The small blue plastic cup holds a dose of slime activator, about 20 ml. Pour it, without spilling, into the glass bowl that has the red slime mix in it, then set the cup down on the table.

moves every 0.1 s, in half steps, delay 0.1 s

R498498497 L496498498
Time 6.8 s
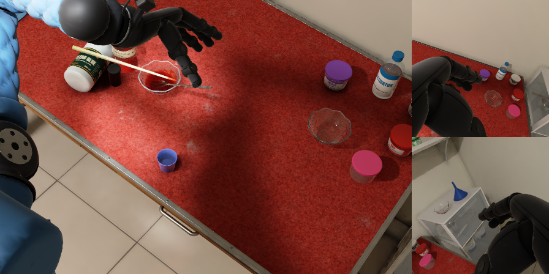C555 R529708324530549582594499466096t517487622i529606624m506607625r482607621e510737239 L508677416572564473477484404096t517513622i529394624m506393625r482393621e414677450

hold
Lr501511502
Lr504542495
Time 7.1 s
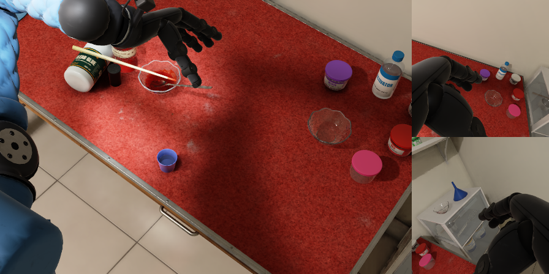C555 R529708324530549582594499466096t517487622i529606624m506607625r482607621e510737238 L508677416572564473477484404096t517513622i529394623m506393625r482393621e414677450

Lr505563468
Lr503550450
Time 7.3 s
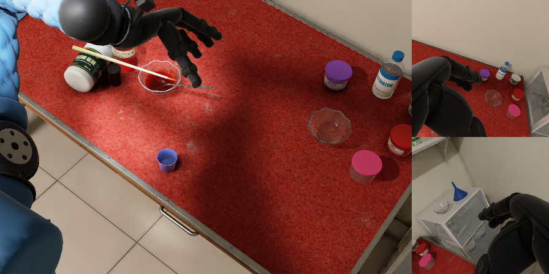C555 R529708324530549582594499466096t517487622i529606624m506607625r482607621e510737238 L508677416572564473477484404096t517513622i529394623m506393625r485424620e414677450

Lr501522458
hold
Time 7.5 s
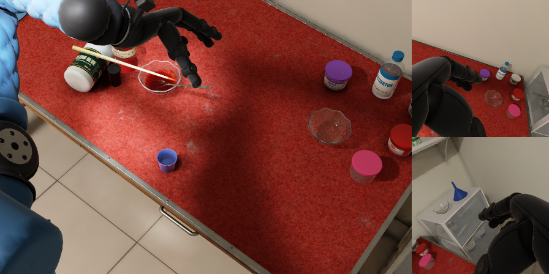C555 R529708324530549582594499466096t517487622i529606624m506607625r482607621e510737238 L508677416572564473477484404096t517513622i529394624m506393625r487460582e414677450

Lr500501493
Lr500499495
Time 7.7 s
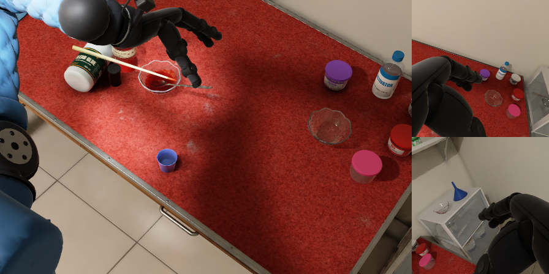C555 R529708324530549582594499466096t517487622i529606624m506607625r482607621e510737238 L508677416572564473477484404096t517513622i529394624m506393625r487460571e414677450

L499504505t500494502i499506501m500506500r500499496e493504500
L498518515504502502500t500492501i499508501e477506497
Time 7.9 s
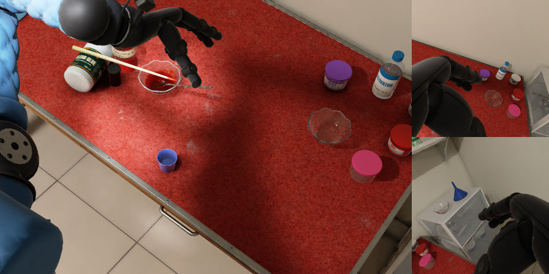C555 R529708324530549582594499466096t517487622i529606624m506607625r482607621e510737238 L508677416572564473477484404096t517513622i529394624m506393625r487460568e414677450

L495528522505504504500t500488503i500505502m500507501r500500498
L493544535506506506500t500499500i500503500m500502500r500500499
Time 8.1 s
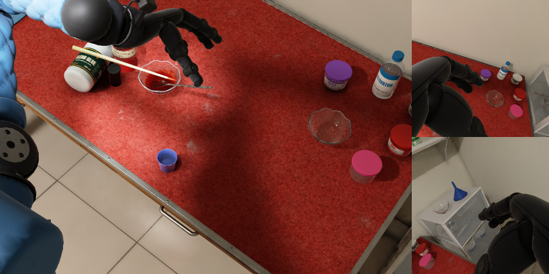C555 R529708324530549582594499466096t517487622i529606624m506607625r482607621e510737238 L508680419571565473476485404090t517506624i528401625m506398625r487460567e411677450

L491560550507508507500t500497501i500502500m500501500
L485572556508508509500t500484502i499508501m500507500r500500498
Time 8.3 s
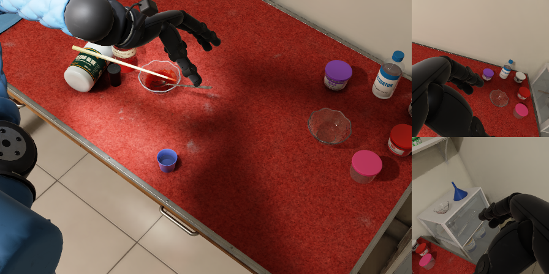C555 R529708324530549582594499466096t517487622i529606624m506607625r482607621e510737238 L507686423569567472474487404086t517504624i528403626m506400625r487460566e404675447

L482580555511508510500t500499500i500500499m500503500r500500501
L479584550511510510500t500494500i500503500m500504500r500501500
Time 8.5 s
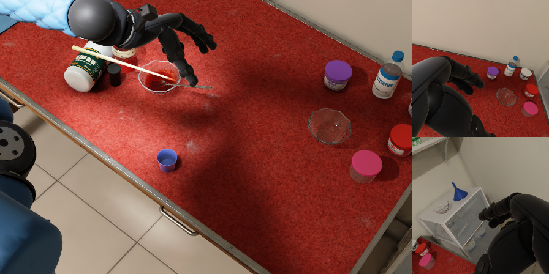C555 R529708324530549582594499466096t517487622i529606624m506607625r482607621e510737238 L506695430565570472472488405075t517496626i528406626m506404625r487460565e395673443

L474586546511510510500t500509498i500497499m500499500r500500501
L470586539511508510500t500500499i500501500m500503500
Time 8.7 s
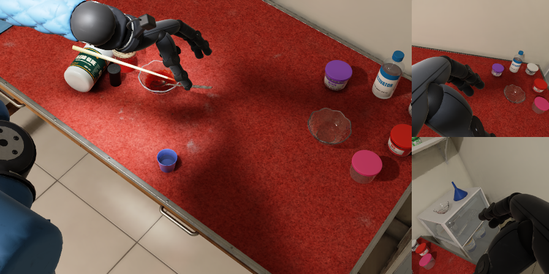C555 R529708324530549582594499466096t517487622i529606624m506607625r482607621e510737238 L503705436561574472468491406075t517497625i528406625m506405625r487460566e390672440

L466588533511508510500t500506499i500498500m500499500r500500501
L465590526509508511500
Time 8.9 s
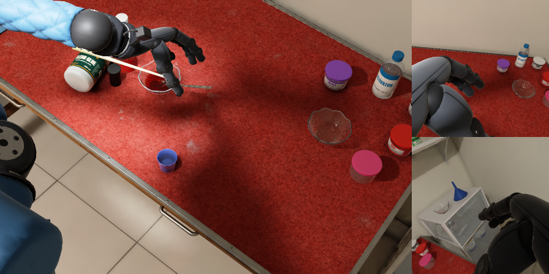C555 R529708324530549582594499466096t517487622i529606624m506607625r482607621e510737238 L500715440558577473465494407078t517500624i528405625m506406625r487460566e386671438

L461590521509508511500
L460590515511508510500
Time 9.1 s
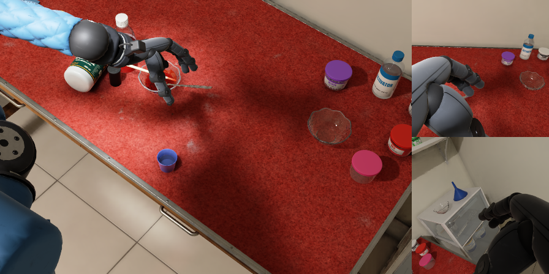C555 R529708324530549582594499466096t517487622i529606624m506607625r482607621e510737238 L496725443554580474462495408082t517503624i528404625m506404625r487460567e384670437

L459590509510508508500
L458590500508508509500
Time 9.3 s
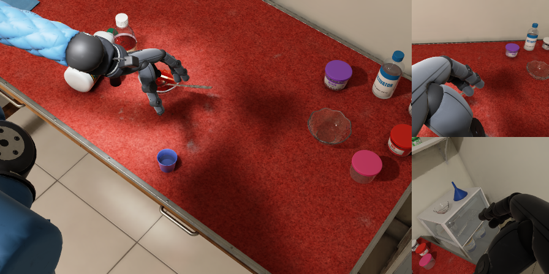C555 R529708324530549582594499466096t517487622i529606624m506607625r482607621e510737238 L492736445550583475459497409083t517503624i528404625m506404625r487460567e383671436

L457590496509508511500
L462588488508508509500
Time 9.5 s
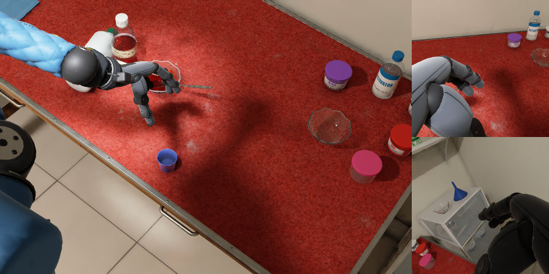C555 R529708324530549582594499466096t517487622i529606624m506607625r482607621e510737238 L487746445546585476456498410083t517503624i528404625m506404625r487460567e382673436

L467584480507506507500
L479568478
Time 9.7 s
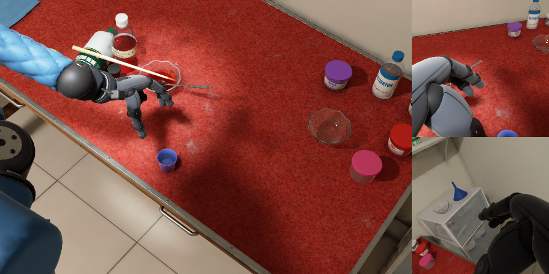C555 R529708324530549582594499466096t517487622i529606624m506607625r482607621e510737238 L483756443543587477454499411083t517503624i528404625m506404625r487460567e382677437

L493550481
L499528487501500502500
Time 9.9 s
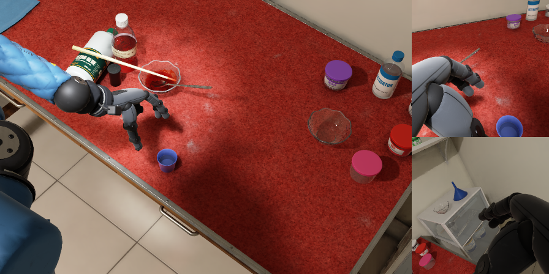C555 R529708324530549582594499466096t517487622i529606624m506607625r482607621e510737238 L481764441542588478453500412083t517503624i528404625m506404625r487460567e382682438

L499508494
hold
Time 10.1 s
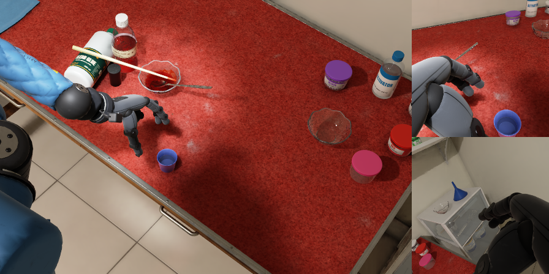C555 R529708324530549582594499466096t517487622i529606624m506607625r482607621e510737238 L482766440542588478453500412083t517503624i528404625m506404625r487460567e383685439

hold
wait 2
L496494498
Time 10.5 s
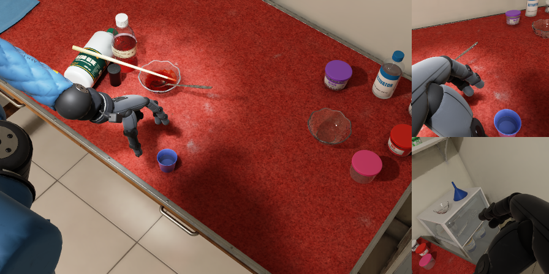C555 R529708324530549582594499466096t517487622i529606624m506607625r482607621e510737238 L481766440541588478453500412083t517503624i528404625m506404625r487460567e383684439

hold
hold
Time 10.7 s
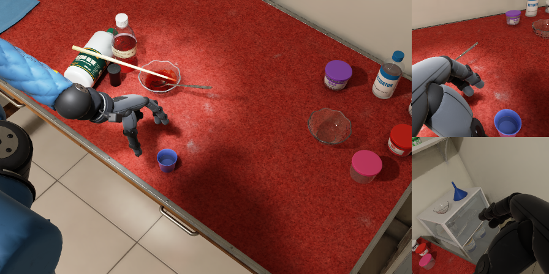C555 R529708324530549582594499466096t517487622i529606624m506607625r482607621e510737238 L481766440541588478453500412083t517503624i528404625m506404625r487460567e383684439

hold
L509514499t500496500i500503500m500504500
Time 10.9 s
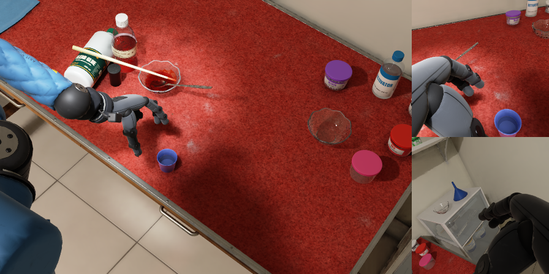C555 R529708324530549582594499466096t517487622i529606624m506607625r482607621e510737238 L481766440541588478453500412083t517503624i528404625m506404625r487460567e383684439

L520534497
L527548495i500503500m500504500
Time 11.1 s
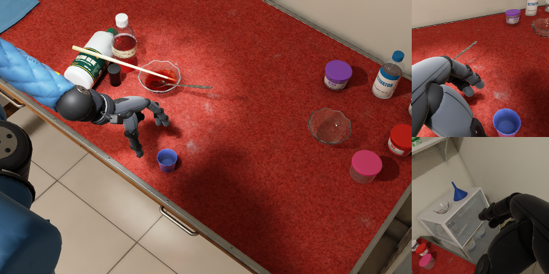C555 R529708324530549582594499466096t517487622i529606624m506607625r482607621e510737238 L483768440541588478453500412079t517501624i528406625m506406625r487460567e384685440

L527554491t500497500i500503500m500504500
L526552489t500497500
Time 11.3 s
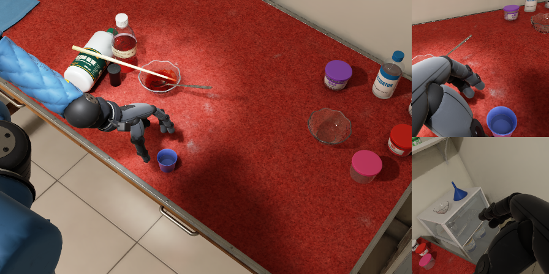C555 R529708324530549582594499466096t517487622i529606624m506607625r482607621e510737238 L486774440541588478453500412075t517499624i528407625m506408625r487460567e389689443

L523546488t500497500i500503500e564516529
L519536489i500499500m500502500e564506524
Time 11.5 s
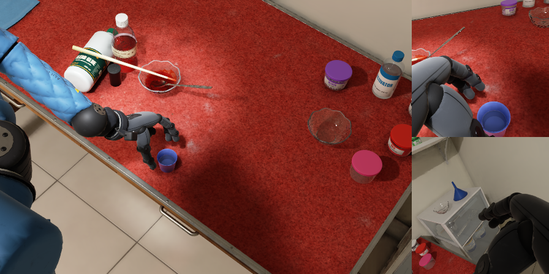C555 R529708324530549582594499466096t517487622i529606624m506607625r482607621e510737238 L489780439541588478453500412071t517497624i528409625m506410625r487460567e395693446

L513528490t500490500i500504500m500506499r500500498e551504518
L505514492t500501500i500499500m500501500r500499500e531502509
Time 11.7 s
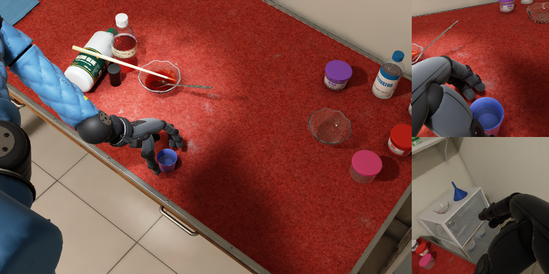C555 R529708324530549582594499466096t517487622i529606624m506607625r482607621e510737238 L491784438541588478453500412069t517496624i528409625m506412625r487460567e402693449

Lt500493500i500504500m500502500r500500499
Lt500504499i500500499m500496500r500500501
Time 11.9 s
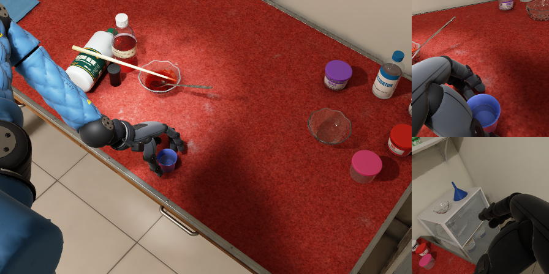C555 R529708324530549582594499466096t517487622i529606624m506607625r482607621e510737238 L491786437541588478453500412065t517493624i527410625m506414625r487460566e406694450

Lm500497500
Lt500500499i500501500m500503500
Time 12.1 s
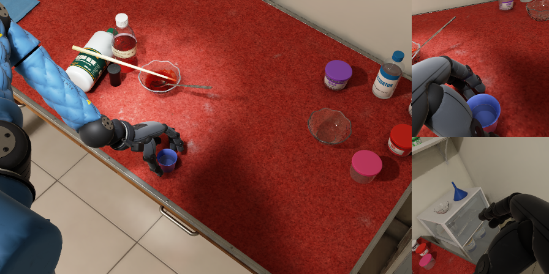C555 R529708324530549582594499466096t517487622i529606624m506607625r482607621e509737238 L491786437541588478453500412064t517493624i527412625m506412625r487460566e406694450

Lt500492500i499506500m500511500
Lt500487500i499512500m500512500
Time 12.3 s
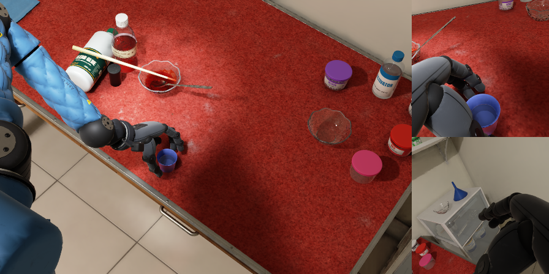C555 R529708324530549582594499466096t517487622i529606624m506607625r482607621e509737238 L491786437541588478453500412064t517493623i527412625m506414625r487460567e406694450

Lt500487500i499512500m500512500
Lt500490500i499512500m500510500
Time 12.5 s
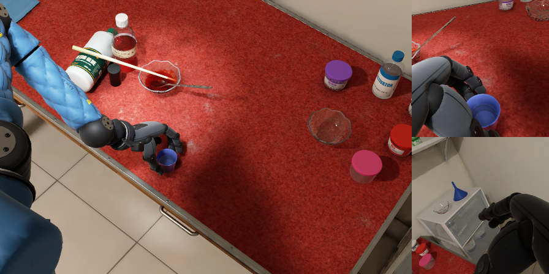C555 R529708324530549582594499466096t517487622i529606624m506607625r482607621e509737238 L491786437541588478453500412047t517485623i527420625m506423625r487460567e406694450

Lt500492500i500505500m500505500
Lt500504500i500505500m500500499
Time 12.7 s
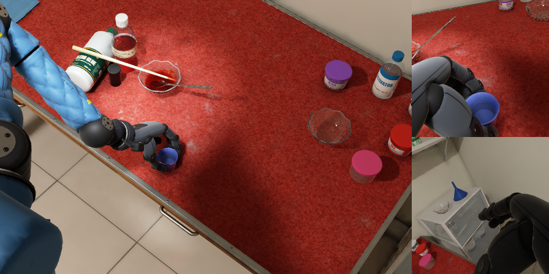C555 R529708324530549582594499466096t517487622i529606624m506607625r482607621e509737238 L491786437541588478453500412037t517481624i526427625m506427625r487460567e406694450

Lt500499500i500501500m500502499
Lt500494499i500503500m500505499r500500498
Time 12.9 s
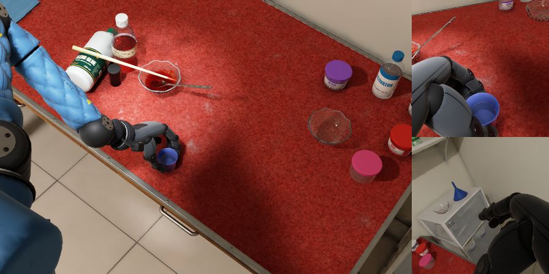C555 R529708324530549582594499466096t517487622i529606624m506607625r482607621e509737238 L491786437541588478453500412039t517482624i526428625m506427625r487460567e406694450

Lt501490498i500502499m500505499r500500497
L499494498t501493499m500503499r500500497
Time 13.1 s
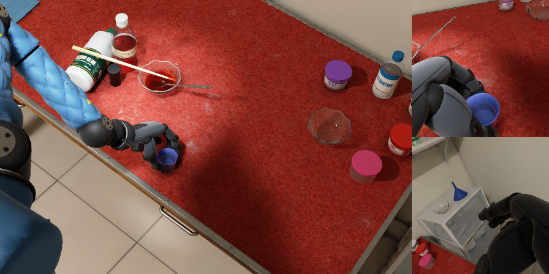C555 R529708324530549582594499466096t517487622i529606624m506607625r482607621e509737238 L491786437541588478453500412037t517481624i526428625m506428625r487460566e406694450

L499482498t500492499i500504499m500505499r500500497
L498466504m500506499r500500497
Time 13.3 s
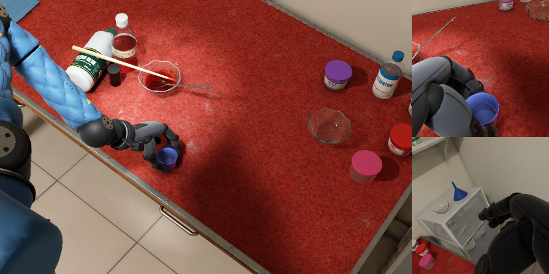C555 R529708324530549582594499466096t517487622i529606624m506607625r482607621e509737238 L491785437541588478453500412036t517480623i526428624m506428625r487460564e406694450

L495452515500504500500r500500497
L493446527500508500500t501492499r500500497
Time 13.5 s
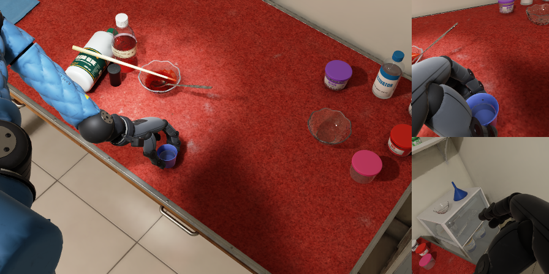C555 R529708324530549582594499466096t517487622i529606624m506607625r482607621e509737238 L491781438541588478453500412036t517481623i526428624m506429625r487460562e403693449

L491448550500516500500t501491499r500500497
L487454571500526500500
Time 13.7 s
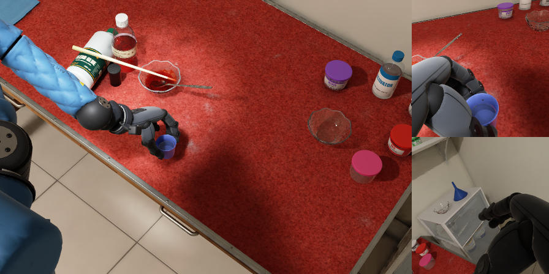C555 R529708324530549582594499466096t517487622i529606624m506607625r482607621e509737238 L490776442540588476449500414035t517481623i526429624m506429625r487460560e398690447

L488462580500534500500r500499498
L489470577502536499500t501490498m500506498
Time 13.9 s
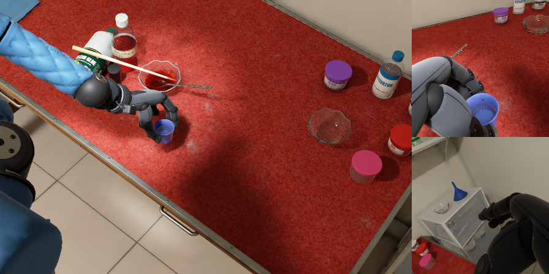C555 R529708324530549582594499466096t517487622i529606624m506607625r482607621e509737238 L489771450537588472440499420035t517480624i526429624m506429625r487460558e394685445

L491478569502534499500t501489498i500504499r500499499
L493482561503530501500r500499499
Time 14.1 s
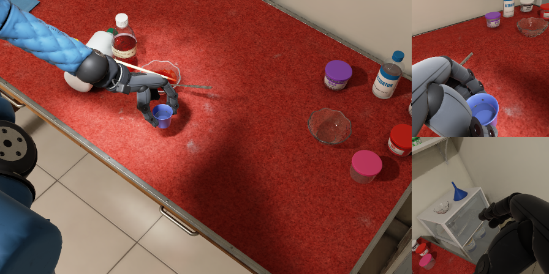C555 R529708324530549582594499466096t517487622i529606624m506607625r482607621e509737238 L488769459533589467429500429035t517480623i526429624m506429625r487459558e396678445

L495486557508530505500r500499499
L494488555512530509500i500504500r500499499
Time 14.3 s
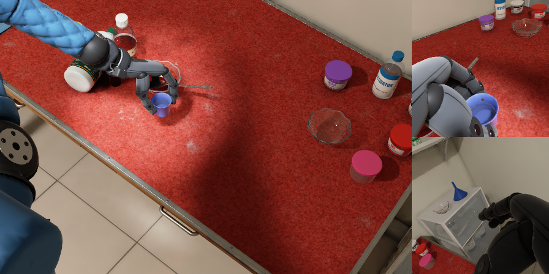C555 R529708324530549582594499466096t517487622i529606624m506607625r482607621e509737238 L487767466528589465422500438035t517480623i526429624m506429625r487458557e402673446

L492492552516528511500
L491494550521526511500
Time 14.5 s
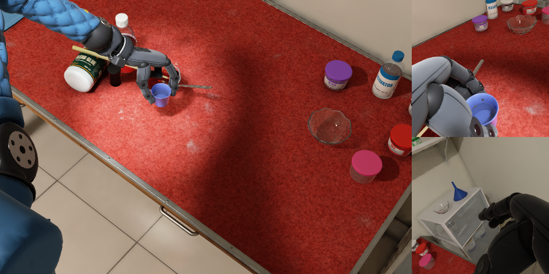C555 R529708324530549582594499466096t517487622i529606624m506607625r482607621e509737238 L486767472521592467415500447035t517480623i526428625m506429625r486458556e408669447

L492494552523526511500
L494494551523526511500
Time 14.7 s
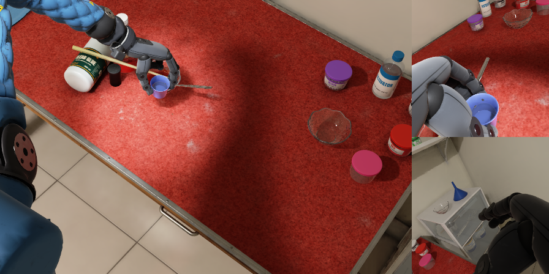C555 R529708324530549582594499466096t517487622i529606624m506607625r482607621e509737238 L485766478514595473410500456035t517480623i526429625m506429625r486457556e412668448

L493498549524524509500
L491500550523522507500
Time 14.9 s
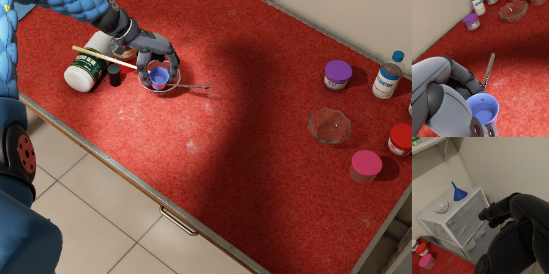C555 R529708324530549582594499466096t517487622i529606624m506607625r482607621e509737238 L485766484507598480406500466035t517480623i526429625m506429625r486457556e416669448

L491500550519520505500
L491502547516518504500e506536510
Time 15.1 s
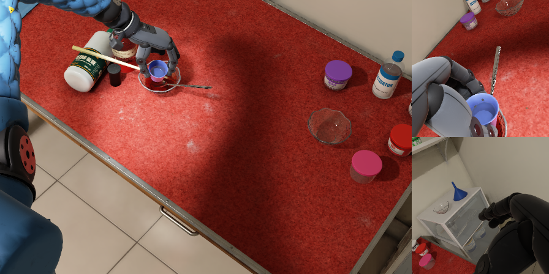C555 R529708324530549582594499466096t517487622i529606624m506607625r482607621e509737238 L484767490503599488404500473035t517480623i526429625m506429625r486457556e417670449

L492506540511514503500e505538509
L494508532505508501500
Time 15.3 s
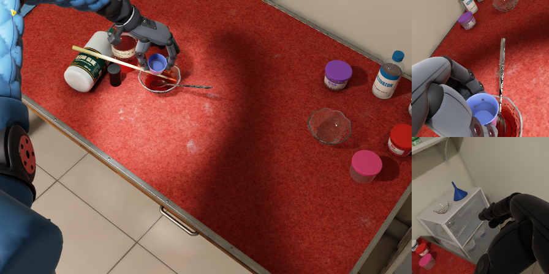C555 R529708324530549582594499466096t517487622i529606624m506607625r482607621e509737238 L483768496501600493402500480035t517480623i526429625m506429625r486457556e418674450

L495506519503504501500
hold
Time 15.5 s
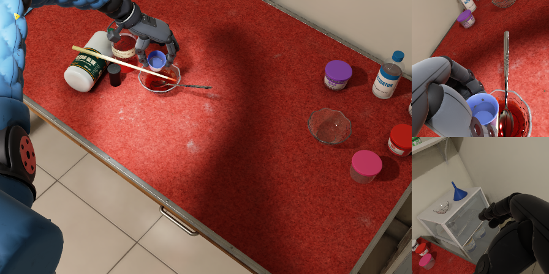C555 R529708324530549582594499466096t517487622i529606624m506607625r482607621e510737238 L483769499501600494402500482035t517480623i526429625m506429625r486457556e419677451

hold
hold
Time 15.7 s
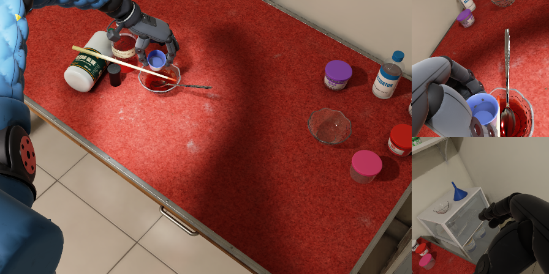C555 R529708324530549582594499466096t517487622i529606624m506607625r482607621e510737238 L482769500501600494401500483035t517480623i526429625m506429625r486457556e419679451

hold
hold
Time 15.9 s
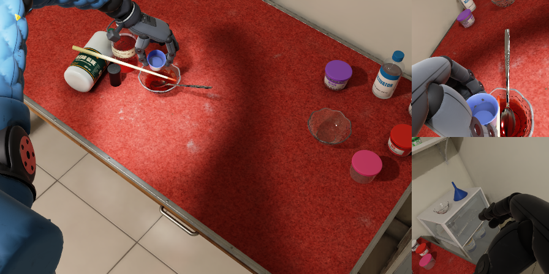C555 R529708324530549582594499466096t517487622i529606624m506607625r482607621e510737238 L482769500501600495402500483035t517480623i526429625m506429625r486457556e419678451

hold
hold
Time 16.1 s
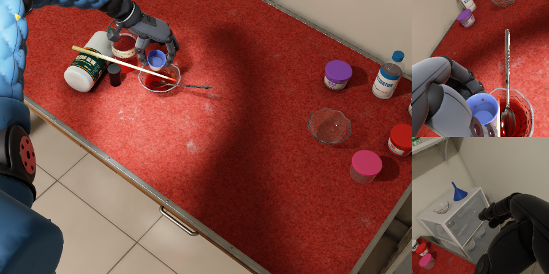C555 R529708324530549582594499466096t517487622i529606624m506607625r482607621e510737238 L482769500501600495402500483035t517480623i526429625m506429625r486457556e419678451

hold
hold
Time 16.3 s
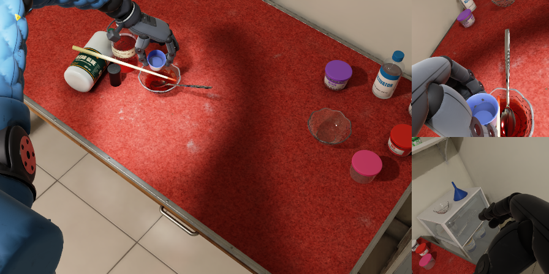C555 R529708324530549582594499466096t517487622i529606624m506607625r482607621e510737238 L482769500501600495402500483035t517480623i526429625m506429625r486457556e419678451

hold
hold
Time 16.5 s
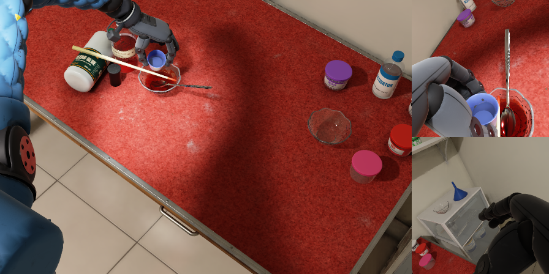C555 R529708324530549582594499466096t517487622i529606624m506607625r482607621e510737238 L482769500501600495402500483035t517480623i526429625m506429625r486457556e419678451

L499498498510502501500
L501498497521504504500
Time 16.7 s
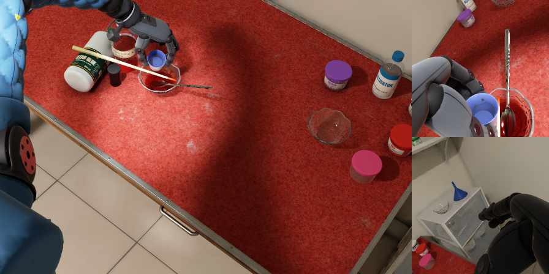C555 R529708324530549582594499466096t517487622i529606624m506607625r482607621e510737238 L482769500501600496402500483035t517480623i526429625m506429625r486457556e419678451

L501498497528506504500t500490498m500507498
L502500499533506504500
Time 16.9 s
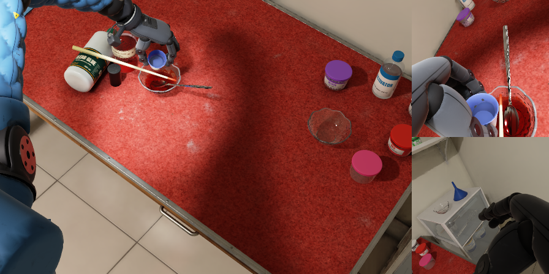C555 R529708324530549582594499466096t517487622i529606624m506607625r482607621e510737238 L483770500499600505401500485035t517480623i526429625m506429625r486457556e419676451

L501502497533506504500
L501502495533508504500
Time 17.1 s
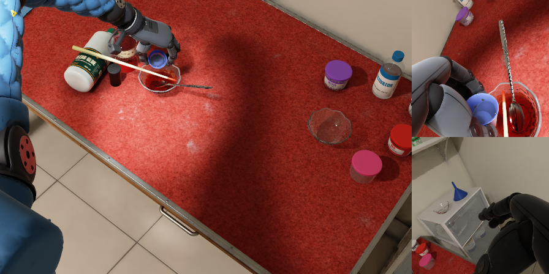C555 R529708324530549582594499466096t517487622i529606624m506607625r482607621e510737238 L483770501498598518401500487035t517480623i526429625m506429625r486457556e418674450

L500500493535508504500
L499500491535506504500
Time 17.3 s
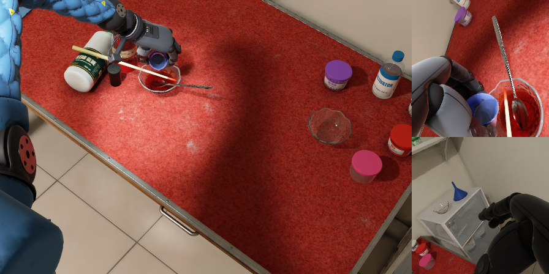C555 R529708324530549582594499466096t517487622i529606624m506607625r482607621e510737238 L483771501497595530401500490035t517480623i526429625m506429625r486457556e417673450

L498500489534506502500
L498502489534508502500
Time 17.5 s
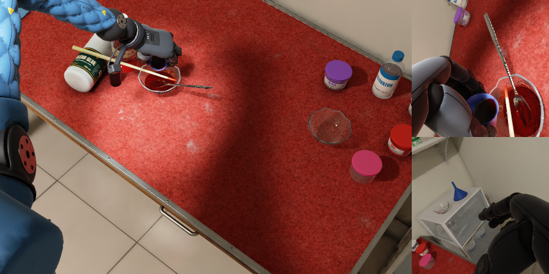C555 R529708324530549582594499466096t517487622i529606624m506607625r482607621e510737238 L484771500496590543400500492035t517480623i526429625m506429625r486457556e417671449

L499504491534508502500
L499504491533506501500
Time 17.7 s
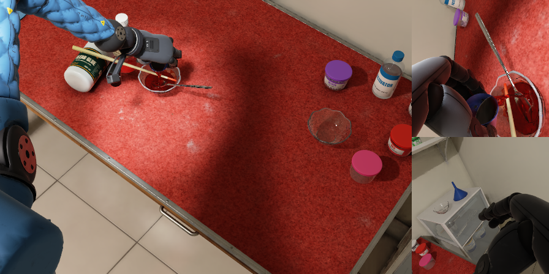C555 R529708324530549582594499466096t517487622i529606624m506607625r482607621e510737238 L484771500497584554400500495035t517480623i526429625m506429625r486457556e416671449

L498504489533506501500
L498504489533508501500
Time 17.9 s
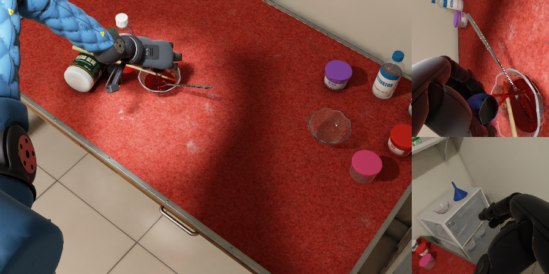C555 R529708324530549582594499466096t517487622i529606624m506607625r482607621e510737238 L484772500498576564400500497035t517480623i526429625m506429625r486457556e416672450

L498504489535508500500
L498502489535506500500
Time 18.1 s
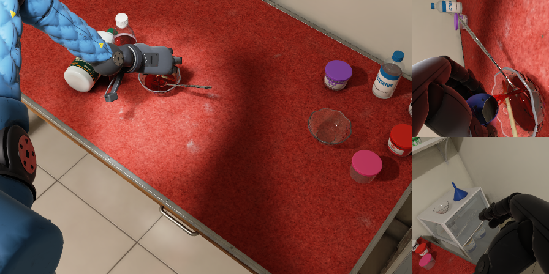C555 R529708324530549582594499466096t517487622i529606624m506607625r482607621e510737238 L484772499500567574400500501035t517480623i526429625m506429625r486457556e416674450

L500502488534506498500
L498502489534506498500
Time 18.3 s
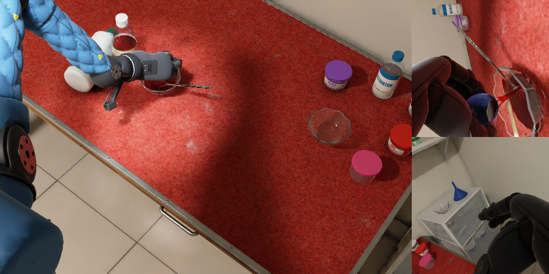C555 R529708324530549582594499466096t517487622i529606624m506607625r482607621e510737238 L484772498502557582400500503035t517480623i526429625m506429625r486457556e417677451

L497502488535506500500
L498500489535508500500
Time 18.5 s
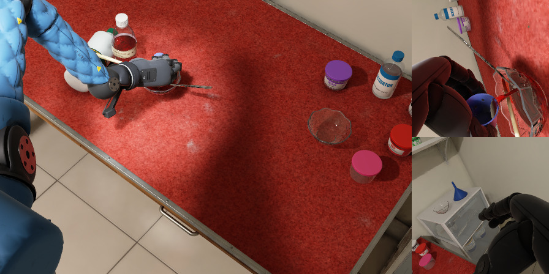C555 R529708324530549582594499466096t517487622i529606624m506607625r482607621e510737238 L484772497505546589400500505035t517480623i526429625m506429625r486457556e418680451

L496500490534508498500
L496500490533506496500
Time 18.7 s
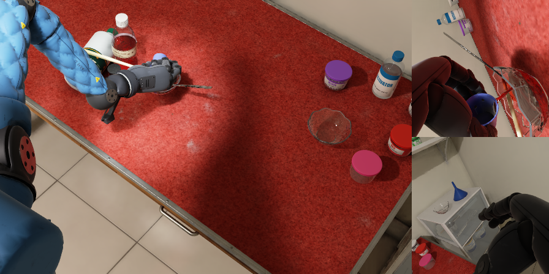C555 R529708324530549582594499466096t517487622i529606624m506607625r482607621e510737238 L484772497508534594400499509035t517480623i526429625m506429625r486457556e419684452

L496500490528506497500
L496498490522504498500
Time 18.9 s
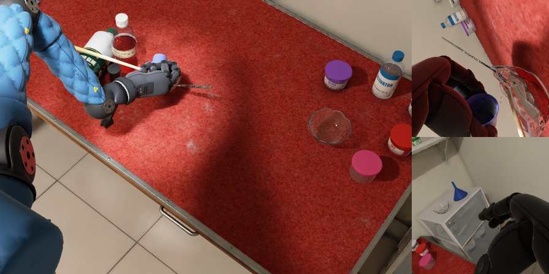C555 R529708324530549582594499466096t517487622i529606624m506607625r482607621e510737238 L484772496510522597401500511035t517480623i526429625m506429625r486457556e419689452

L499496494513502499500
hold
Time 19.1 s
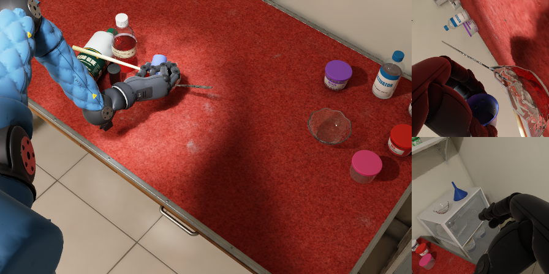C555 R529708324530549582594499466096t517487622i529606624m506607625r482607621e510737238 L484772495512515598401499512035t517480623i526429625m506429625r486457556e420692452

hold
hold
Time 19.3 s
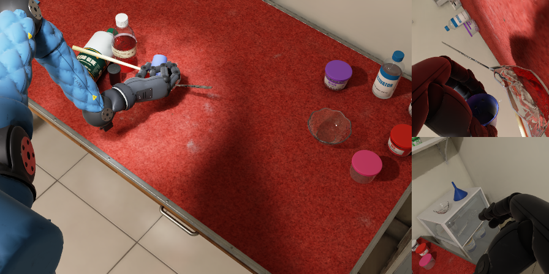C555 R529708324530549582594499466096t517487622i529606624m506607625r482607621e510737238 L484772495512514598401499512035t517480623i526429625m506429625r486457556e420693452

hold
hold
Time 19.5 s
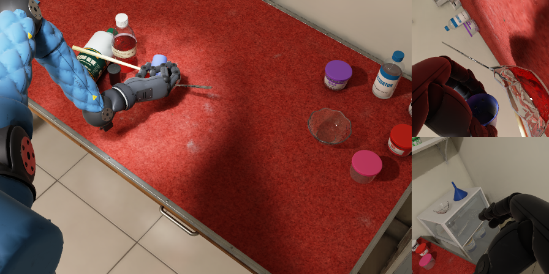C555 R529708324530549582594499466096t517487622i529606624m506607625r482607621e510737238 L484772495512515598401499512035t517480623i526429625m506429625r486457556e420693452

L500488496493500500500
L501482490484498500500
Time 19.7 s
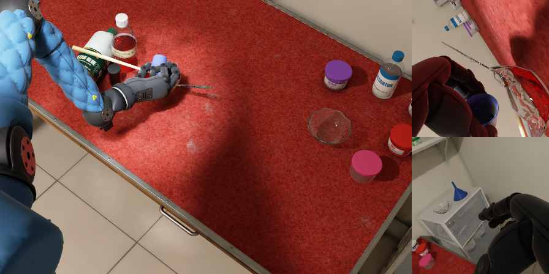C555 R529708324530549582594499466096t517487622i529606624m506607625r482607621e510737238 L484772495512515598401499512035t517480623i526429625m506429625r486457556e420693452

L506478482475494501500
L508482474471490502500
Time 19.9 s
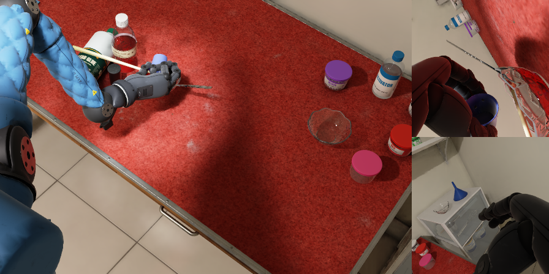C555 R529708324530549582594499466096t517487622i529606624m506607625r482607621e510737238 L484771494511523597401500511035t517480623i526429625m506429625r486457556e419689452

L512484469468488501500
L515486467466488502500
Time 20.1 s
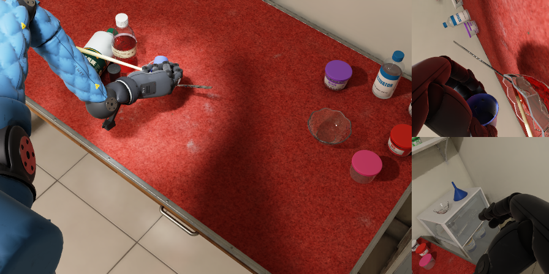C555 R529708324530549582594499466096t517487622i529606624m506607625r482607621e510737238 L485769491506534594400500507035t517480623i526429625m506429625r486457556e419685452

L516488469467488499500
L515490470467486499500
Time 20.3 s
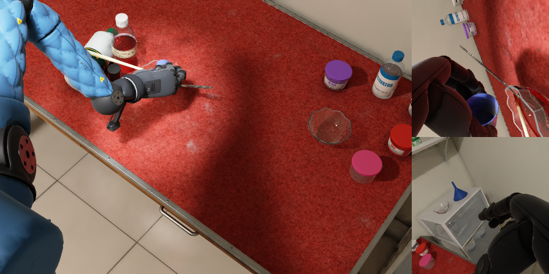C555 R529708324530549582594499466096t517487622i529606624m506607625r482607621e510737238 L487769487502546589400500502035t517480623i526429625m506429625r486457556e418681451

L516490469466484498500
L517490471467484496500
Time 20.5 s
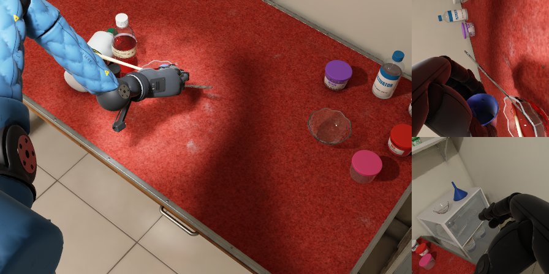C555 R529708324530549582594499466096t517487622i529606624m506607625r482607621e510737238 L489768484497557582400501496035t517480623i526429625m506429625r486457556e418679451

L517492471467484496500
L517494471467484496500
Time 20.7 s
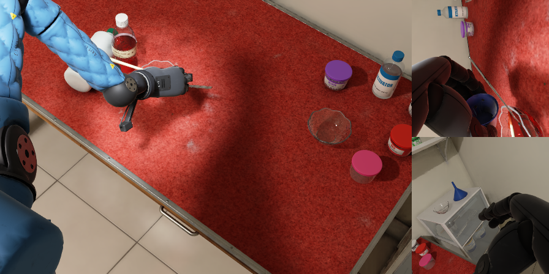C555 R529708324530549582594499466096t517487622i529606624m506607625r482607621e510737238 L491768481493567574401501490035t517480623i526429625m506429625r486457556e417677451

L518494472468484494500
L518494472470482493500
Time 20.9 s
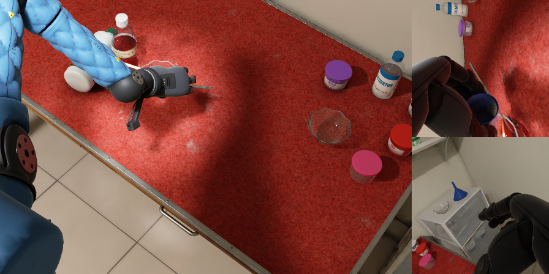C555 R529708324530549582594499466096t517487622i529606624m506607625r482607621e510737239 L493768477490576565401501483035t517480623i526429625m506429625r486457556e417677451

L518494472470482493500
L519496474470482493500
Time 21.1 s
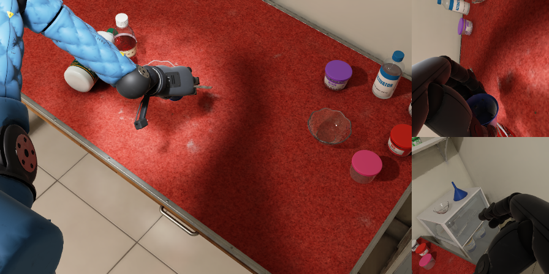C555 R529708324530549582594499466096t517487622i529606624m506607625r482607621e510737239 L495768474488583554403501476035t517480623i526429625m506429625r486457556e417677451

L519496474470482490500
L519498474470482490500
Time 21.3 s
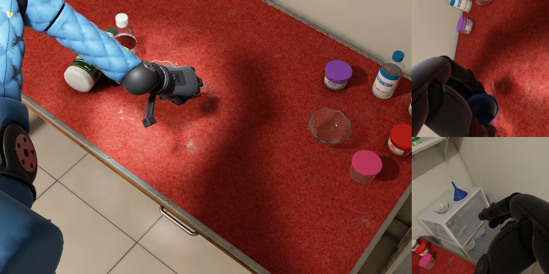C555 R529708324530549582594499466096t517487622i529606624m506607625r482607621e510737239 L497769471487589543405501469035t517480623i526429625m506429625r486457556e418678451

L518498475472480489500
L519498474471480487500
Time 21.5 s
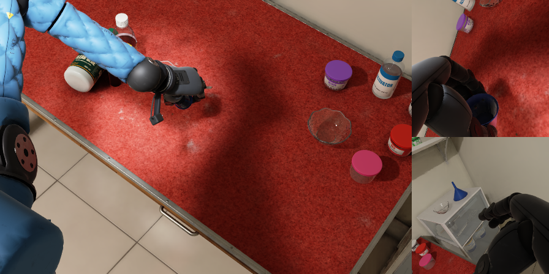C555 R529708324530549582594499466096t517487622i529606624m506607625r482607621e510737239 L500769468488594532407501462035t517480623i526429625m506429625r486457556e418679451

L519500474471480487500
L520500476473480486500
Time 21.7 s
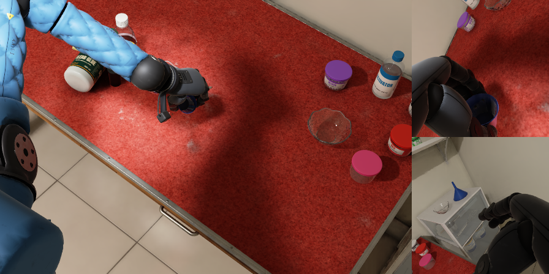C555 R529708324530549582594499466096t517487622i529606624m506607625r482607621e510737239 L502769465491597521411501455035t517480623i526429625m506429625r486457556e418680451

L520502476474482485500
L519502474474482485500
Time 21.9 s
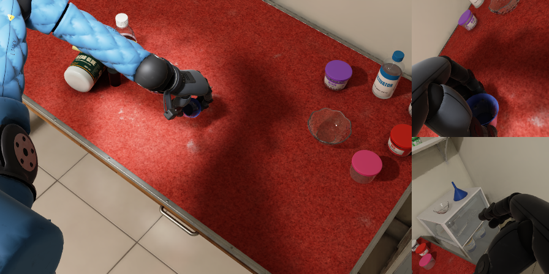C555 R529708324530549582594499466096t517487622i529606624m506607625r482607621e510737239 L505770462495599510414500448035t517480623i526429625m506429625r486457556e419681451

L521504473475480482500
L522506475476480480500
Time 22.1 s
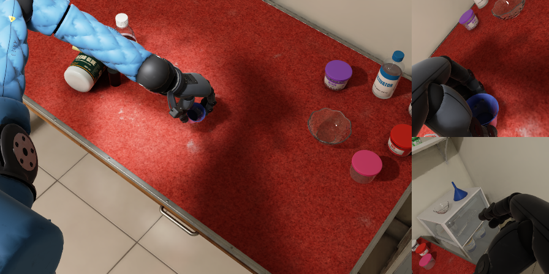C555 R529708324530549582594499466096t517487622i529606624m506607625r482607621e510737239 L507770459500600500418500442035t517480623i526429625m506429625r486457556e419682452

L524508474476482480500
L526510473476482480500
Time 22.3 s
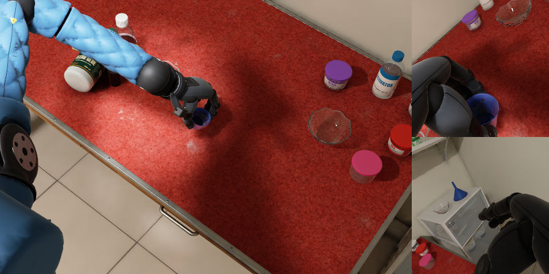C555 R529708324530549582594499466096t517487622i529606624m506607625r482607621e510737239 L511771456508599491423500436035t517480623i526429625m506429625r486457556e419684452

L526514473478482479500
L527518474480482479500
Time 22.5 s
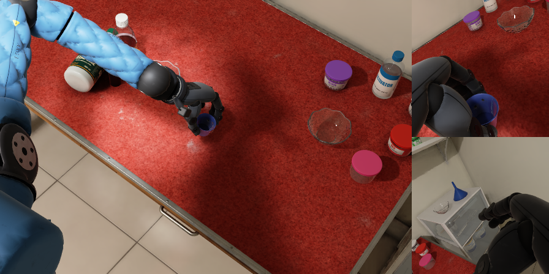C555 R529708324530549582594499466096t517487622i529606624m506607625r482607621e510737239 L514773453517597482428500431035t517480623i526429625m506429625r486457556e420686452

L528526473486484485500
L529534475492488491500
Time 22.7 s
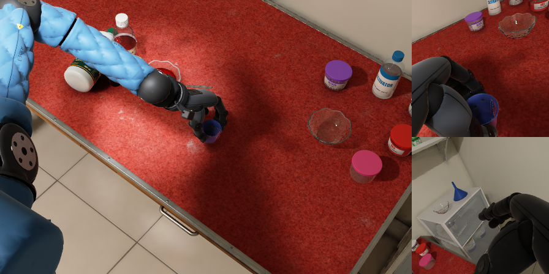C555 R529708324530549582594499466096t517487622i529606624m506607625r482607621e510737239 L517776450525594477432500426035t517480623i526429625m506429625r486457556e421689452

L520536483498492497500
L510534489
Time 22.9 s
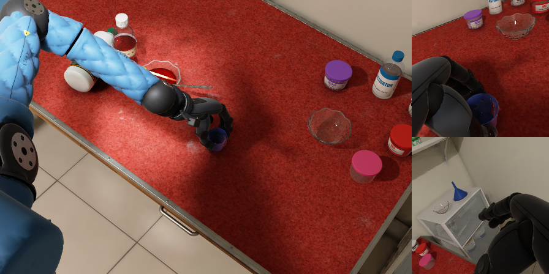C555 R529708324530549582594499466096t517487622i529606624m506607625r482607621e510737239 L521780448528593476435500424035t517480623i526429625m506429625r486457556e424695453

L503526493
L500520496
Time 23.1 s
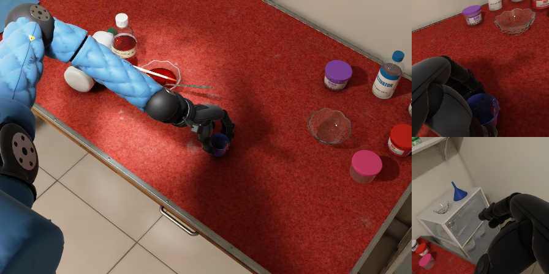C555 R529708324530549582594499466096t517487622i529606624m506607625r482607621e510737239 L522784447528593476436500423035t517480623i526429625m506429625r486457556e425699452

hold
L497500499
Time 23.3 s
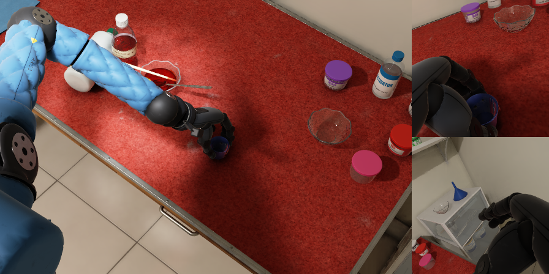C555 R529708324530549582594499466096t517487622i529606624m506607625r482607621e510737239 L522786447528593476436500423035t517480623i526429625m506429625r486457556e426701452

hold
hold
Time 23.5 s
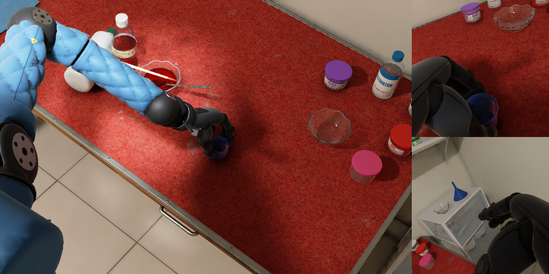C555 R529708324530549582594499466096t517487622i529606624m506607625r482607621e510737239 L522786447528593476436500423035t517480623i526429625m506429625r486457556e426701452

Lt500495500i500502500m500504499
Lt500499500i500500501m500501500
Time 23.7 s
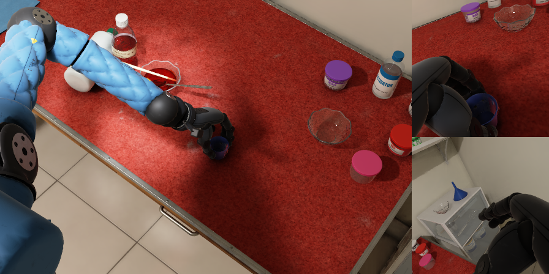C555 R529708324530549582594499466096t517487622i529606624m506607625r482607621e510737239 L522786447528593476436500423035t517480623i526429625m506429625r486457556e426701452

Lt500501500i500499500m500499500
Lt500501500i500498500m500498500
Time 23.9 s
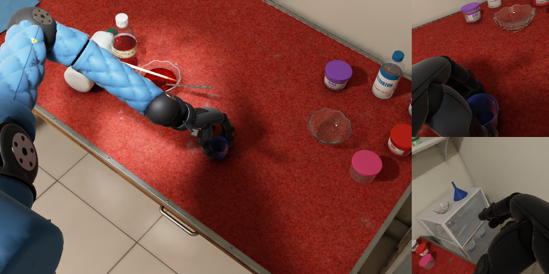C555 R529708324530549582594499466096t517487622i529606624m506607625r482607621e510737239 L522786447528593476436500423037t517482624i526429625m506429625r486457556e426701452

Lt500502500i500497500m500498500
Lt500502500i500497500m500497500
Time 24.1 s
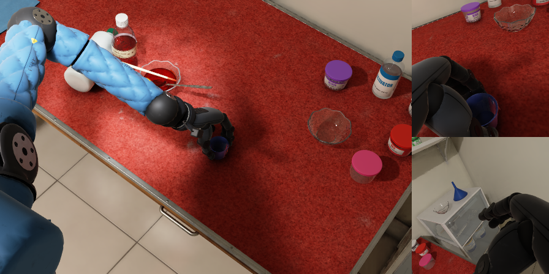C555 R529708324530549582594499466096t517487622i529606624m506607625r482607621e510737239 L522786447528593476436500423039t517482624i526427625m506427625r486457556e426701452

Lt500508500i501491500m500491500r500501504
Lt500512500i501486500m500486500r500501505
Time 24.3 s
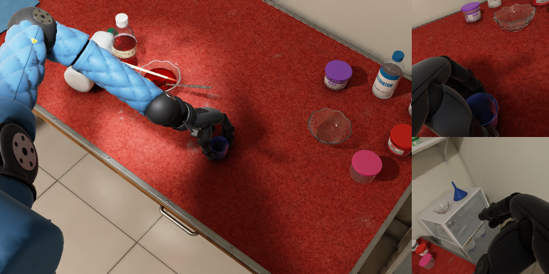C555 R529708324530549582594499466096t517487622i529606624m506607625r482607621e510737239 L522786447528593476436500423042t517484624i526425625m506425625r486457556e426701452

Lt500509500r500500506
Li501494499r500501505
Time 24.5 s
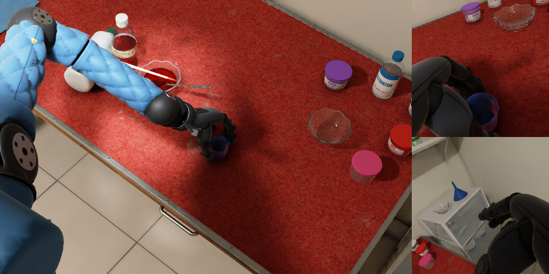C555 R529708324530549582594499466096t517487622i529606624m506607625r482607621e510737239 L522786447528593476436500423060t517492624i527415625m506416625r487458560e426701452

Lr500501505
hold
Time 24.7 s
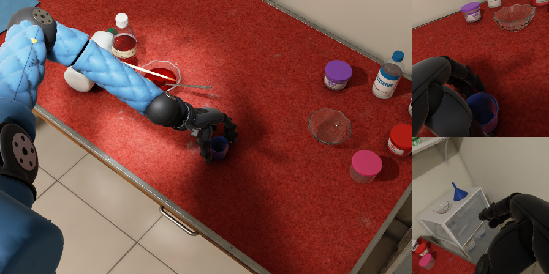C555 R529708324530549582594499466096t517487622i529606624m506607625r482607621e510737239 L522786447528593476436500423065t516494624i527412625m506413625r487459564e426701452

L496488500
L491470505
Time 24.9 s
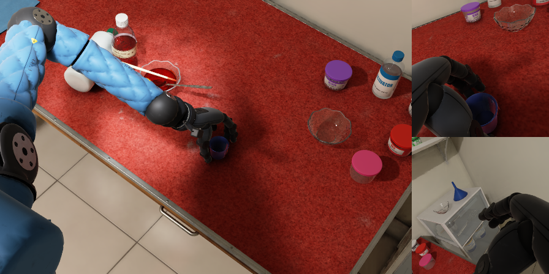C555 R529708324530549582594499466096t517487622i529606624m506607625r482607621e510737239 L522786447528593476436500423066t516494624i527412624m506413625r487459566e426701452

L486450508
L483434510
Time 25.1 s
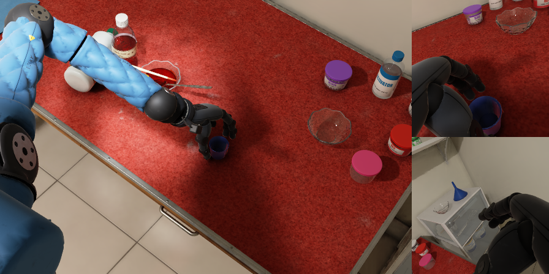C555 R529708324530549582594499466096t517487622i529606624m506607625r482607621e510737239 L521782448528593476436500423066t516494624i527412624m506413625r487459566e425699452

L483420510
L483412510
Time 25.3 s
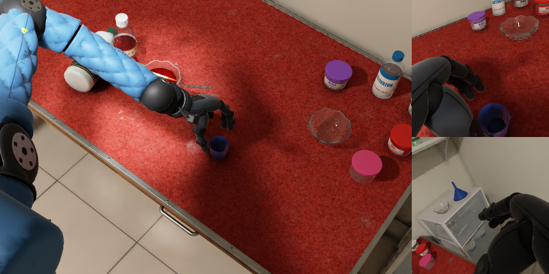C555 R529708324530549582594499466096t517487622i529606624m506607625r482607621e510737239 L519775449528593477436500423066t516494624i527412624m506412625r487459566e423693453

L485412509
L486416508
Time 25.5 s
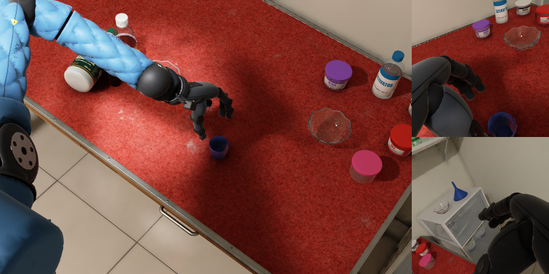C555 R529708324530549582594499466096t517487622i529606624m506607625r482607621e510737239 L517765451528593477436500423066t516494624i527412624m506412625r487459566e420686452

L490426504
L492442502
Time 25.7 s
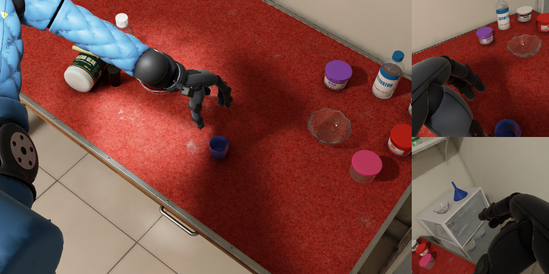C555 R529708324530549582594499466096t517487622i529606624m506607625r482607621e510737238 L516756452528593477436500423066t516494624i527412624m506412625r487459566e417679451

L494462501
hold
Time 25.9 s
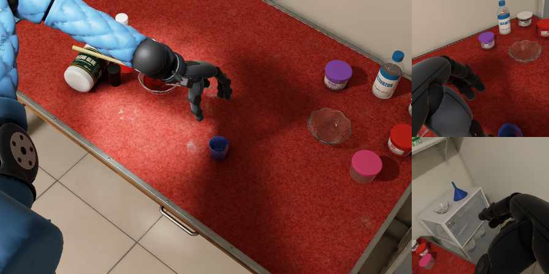C555 R529708324530549582594499466096t517487622i529606624m506607625r482607621e510737238 L516751452528593477436500423066t516494624i527412624m506412625r487459566e415675450

L499494498
hold
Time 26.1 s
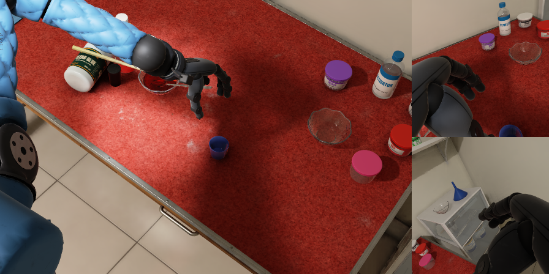C555 R529708324530549582594499466096t517487622i529606624m506607625r482607621e510737238 L515750452528593476436500423066t516494624i527412624m506412625r487459566e414673449

hold
hold
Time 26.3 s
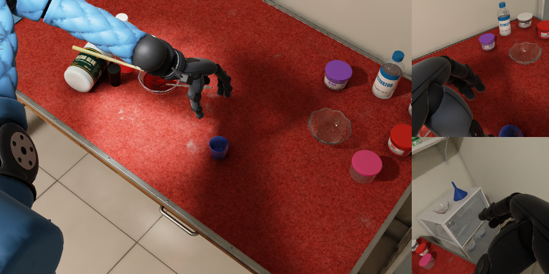C555 R529708324530549582594499466096t517487622i529606624m506607625r482607621e510737239 L516750452528593476436500423066t516494624i527412624m506412625r487459566e414673449

hold
hold
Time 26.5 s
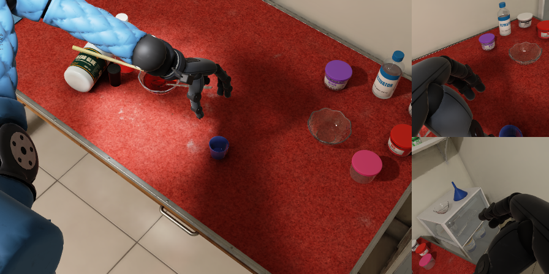C555 R529708324530549582594499466096t517487622i529606624m506607625r482607621e510737239 L516750452528593476436500423066t516494624i527412624m506412625r487459566e414673449

hold
hold
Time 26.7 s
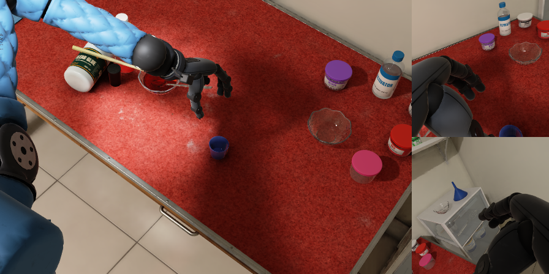C555 R529708324530549582594499466096t517487622i529606624m506607625r482607621e510737239 L516750452528593476436500423066t516494624i527412624m506412625r487459566e414673449

hold
hold
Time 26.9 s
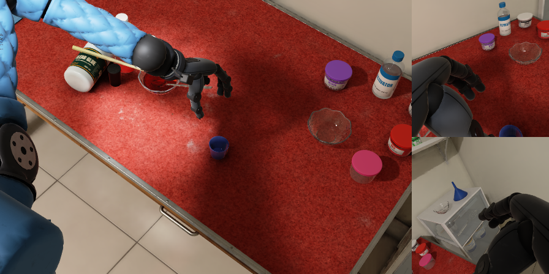C555 R529708324530549582594499466096t517487622i529606624m506607625r482607621e510737239 L516750452528593476436500423066t516494624i527412624m506412625r487459566e414673449

hold
hold
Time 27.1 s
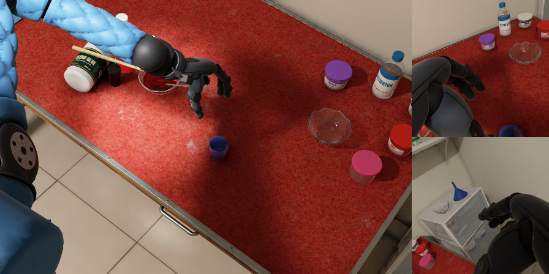C555 R529708324530549582594499466096t517487622i529606624m506607625r482607621e510737239 L516750452528593476436500423066t516494624i527412624m506412625r487459566e414673449

hold
hold
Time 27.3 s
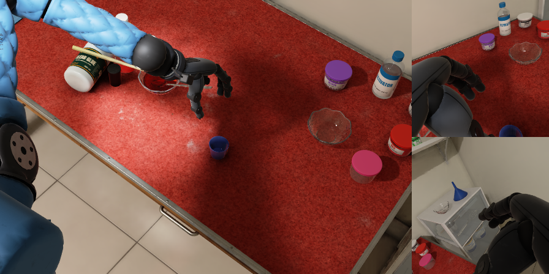C555 R529708324530549582594499466096t517487622i529606624m506607625r482607621e510737239 L516750452528593476436500423066t516494624i527412624m506412625r487459566e414673449

hold
hold
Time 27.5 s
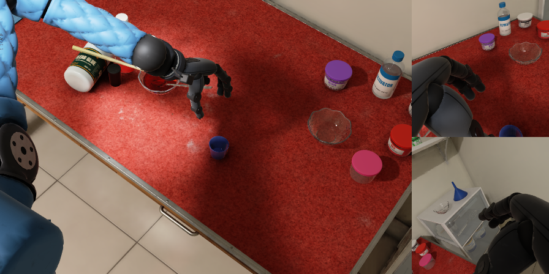C555 R529708324530549582594499466096t517487622i529606624m506607625r482607621e510737239 L516750452528593476436500423066t516494624i527412624m506412625r487459566e414673449

done
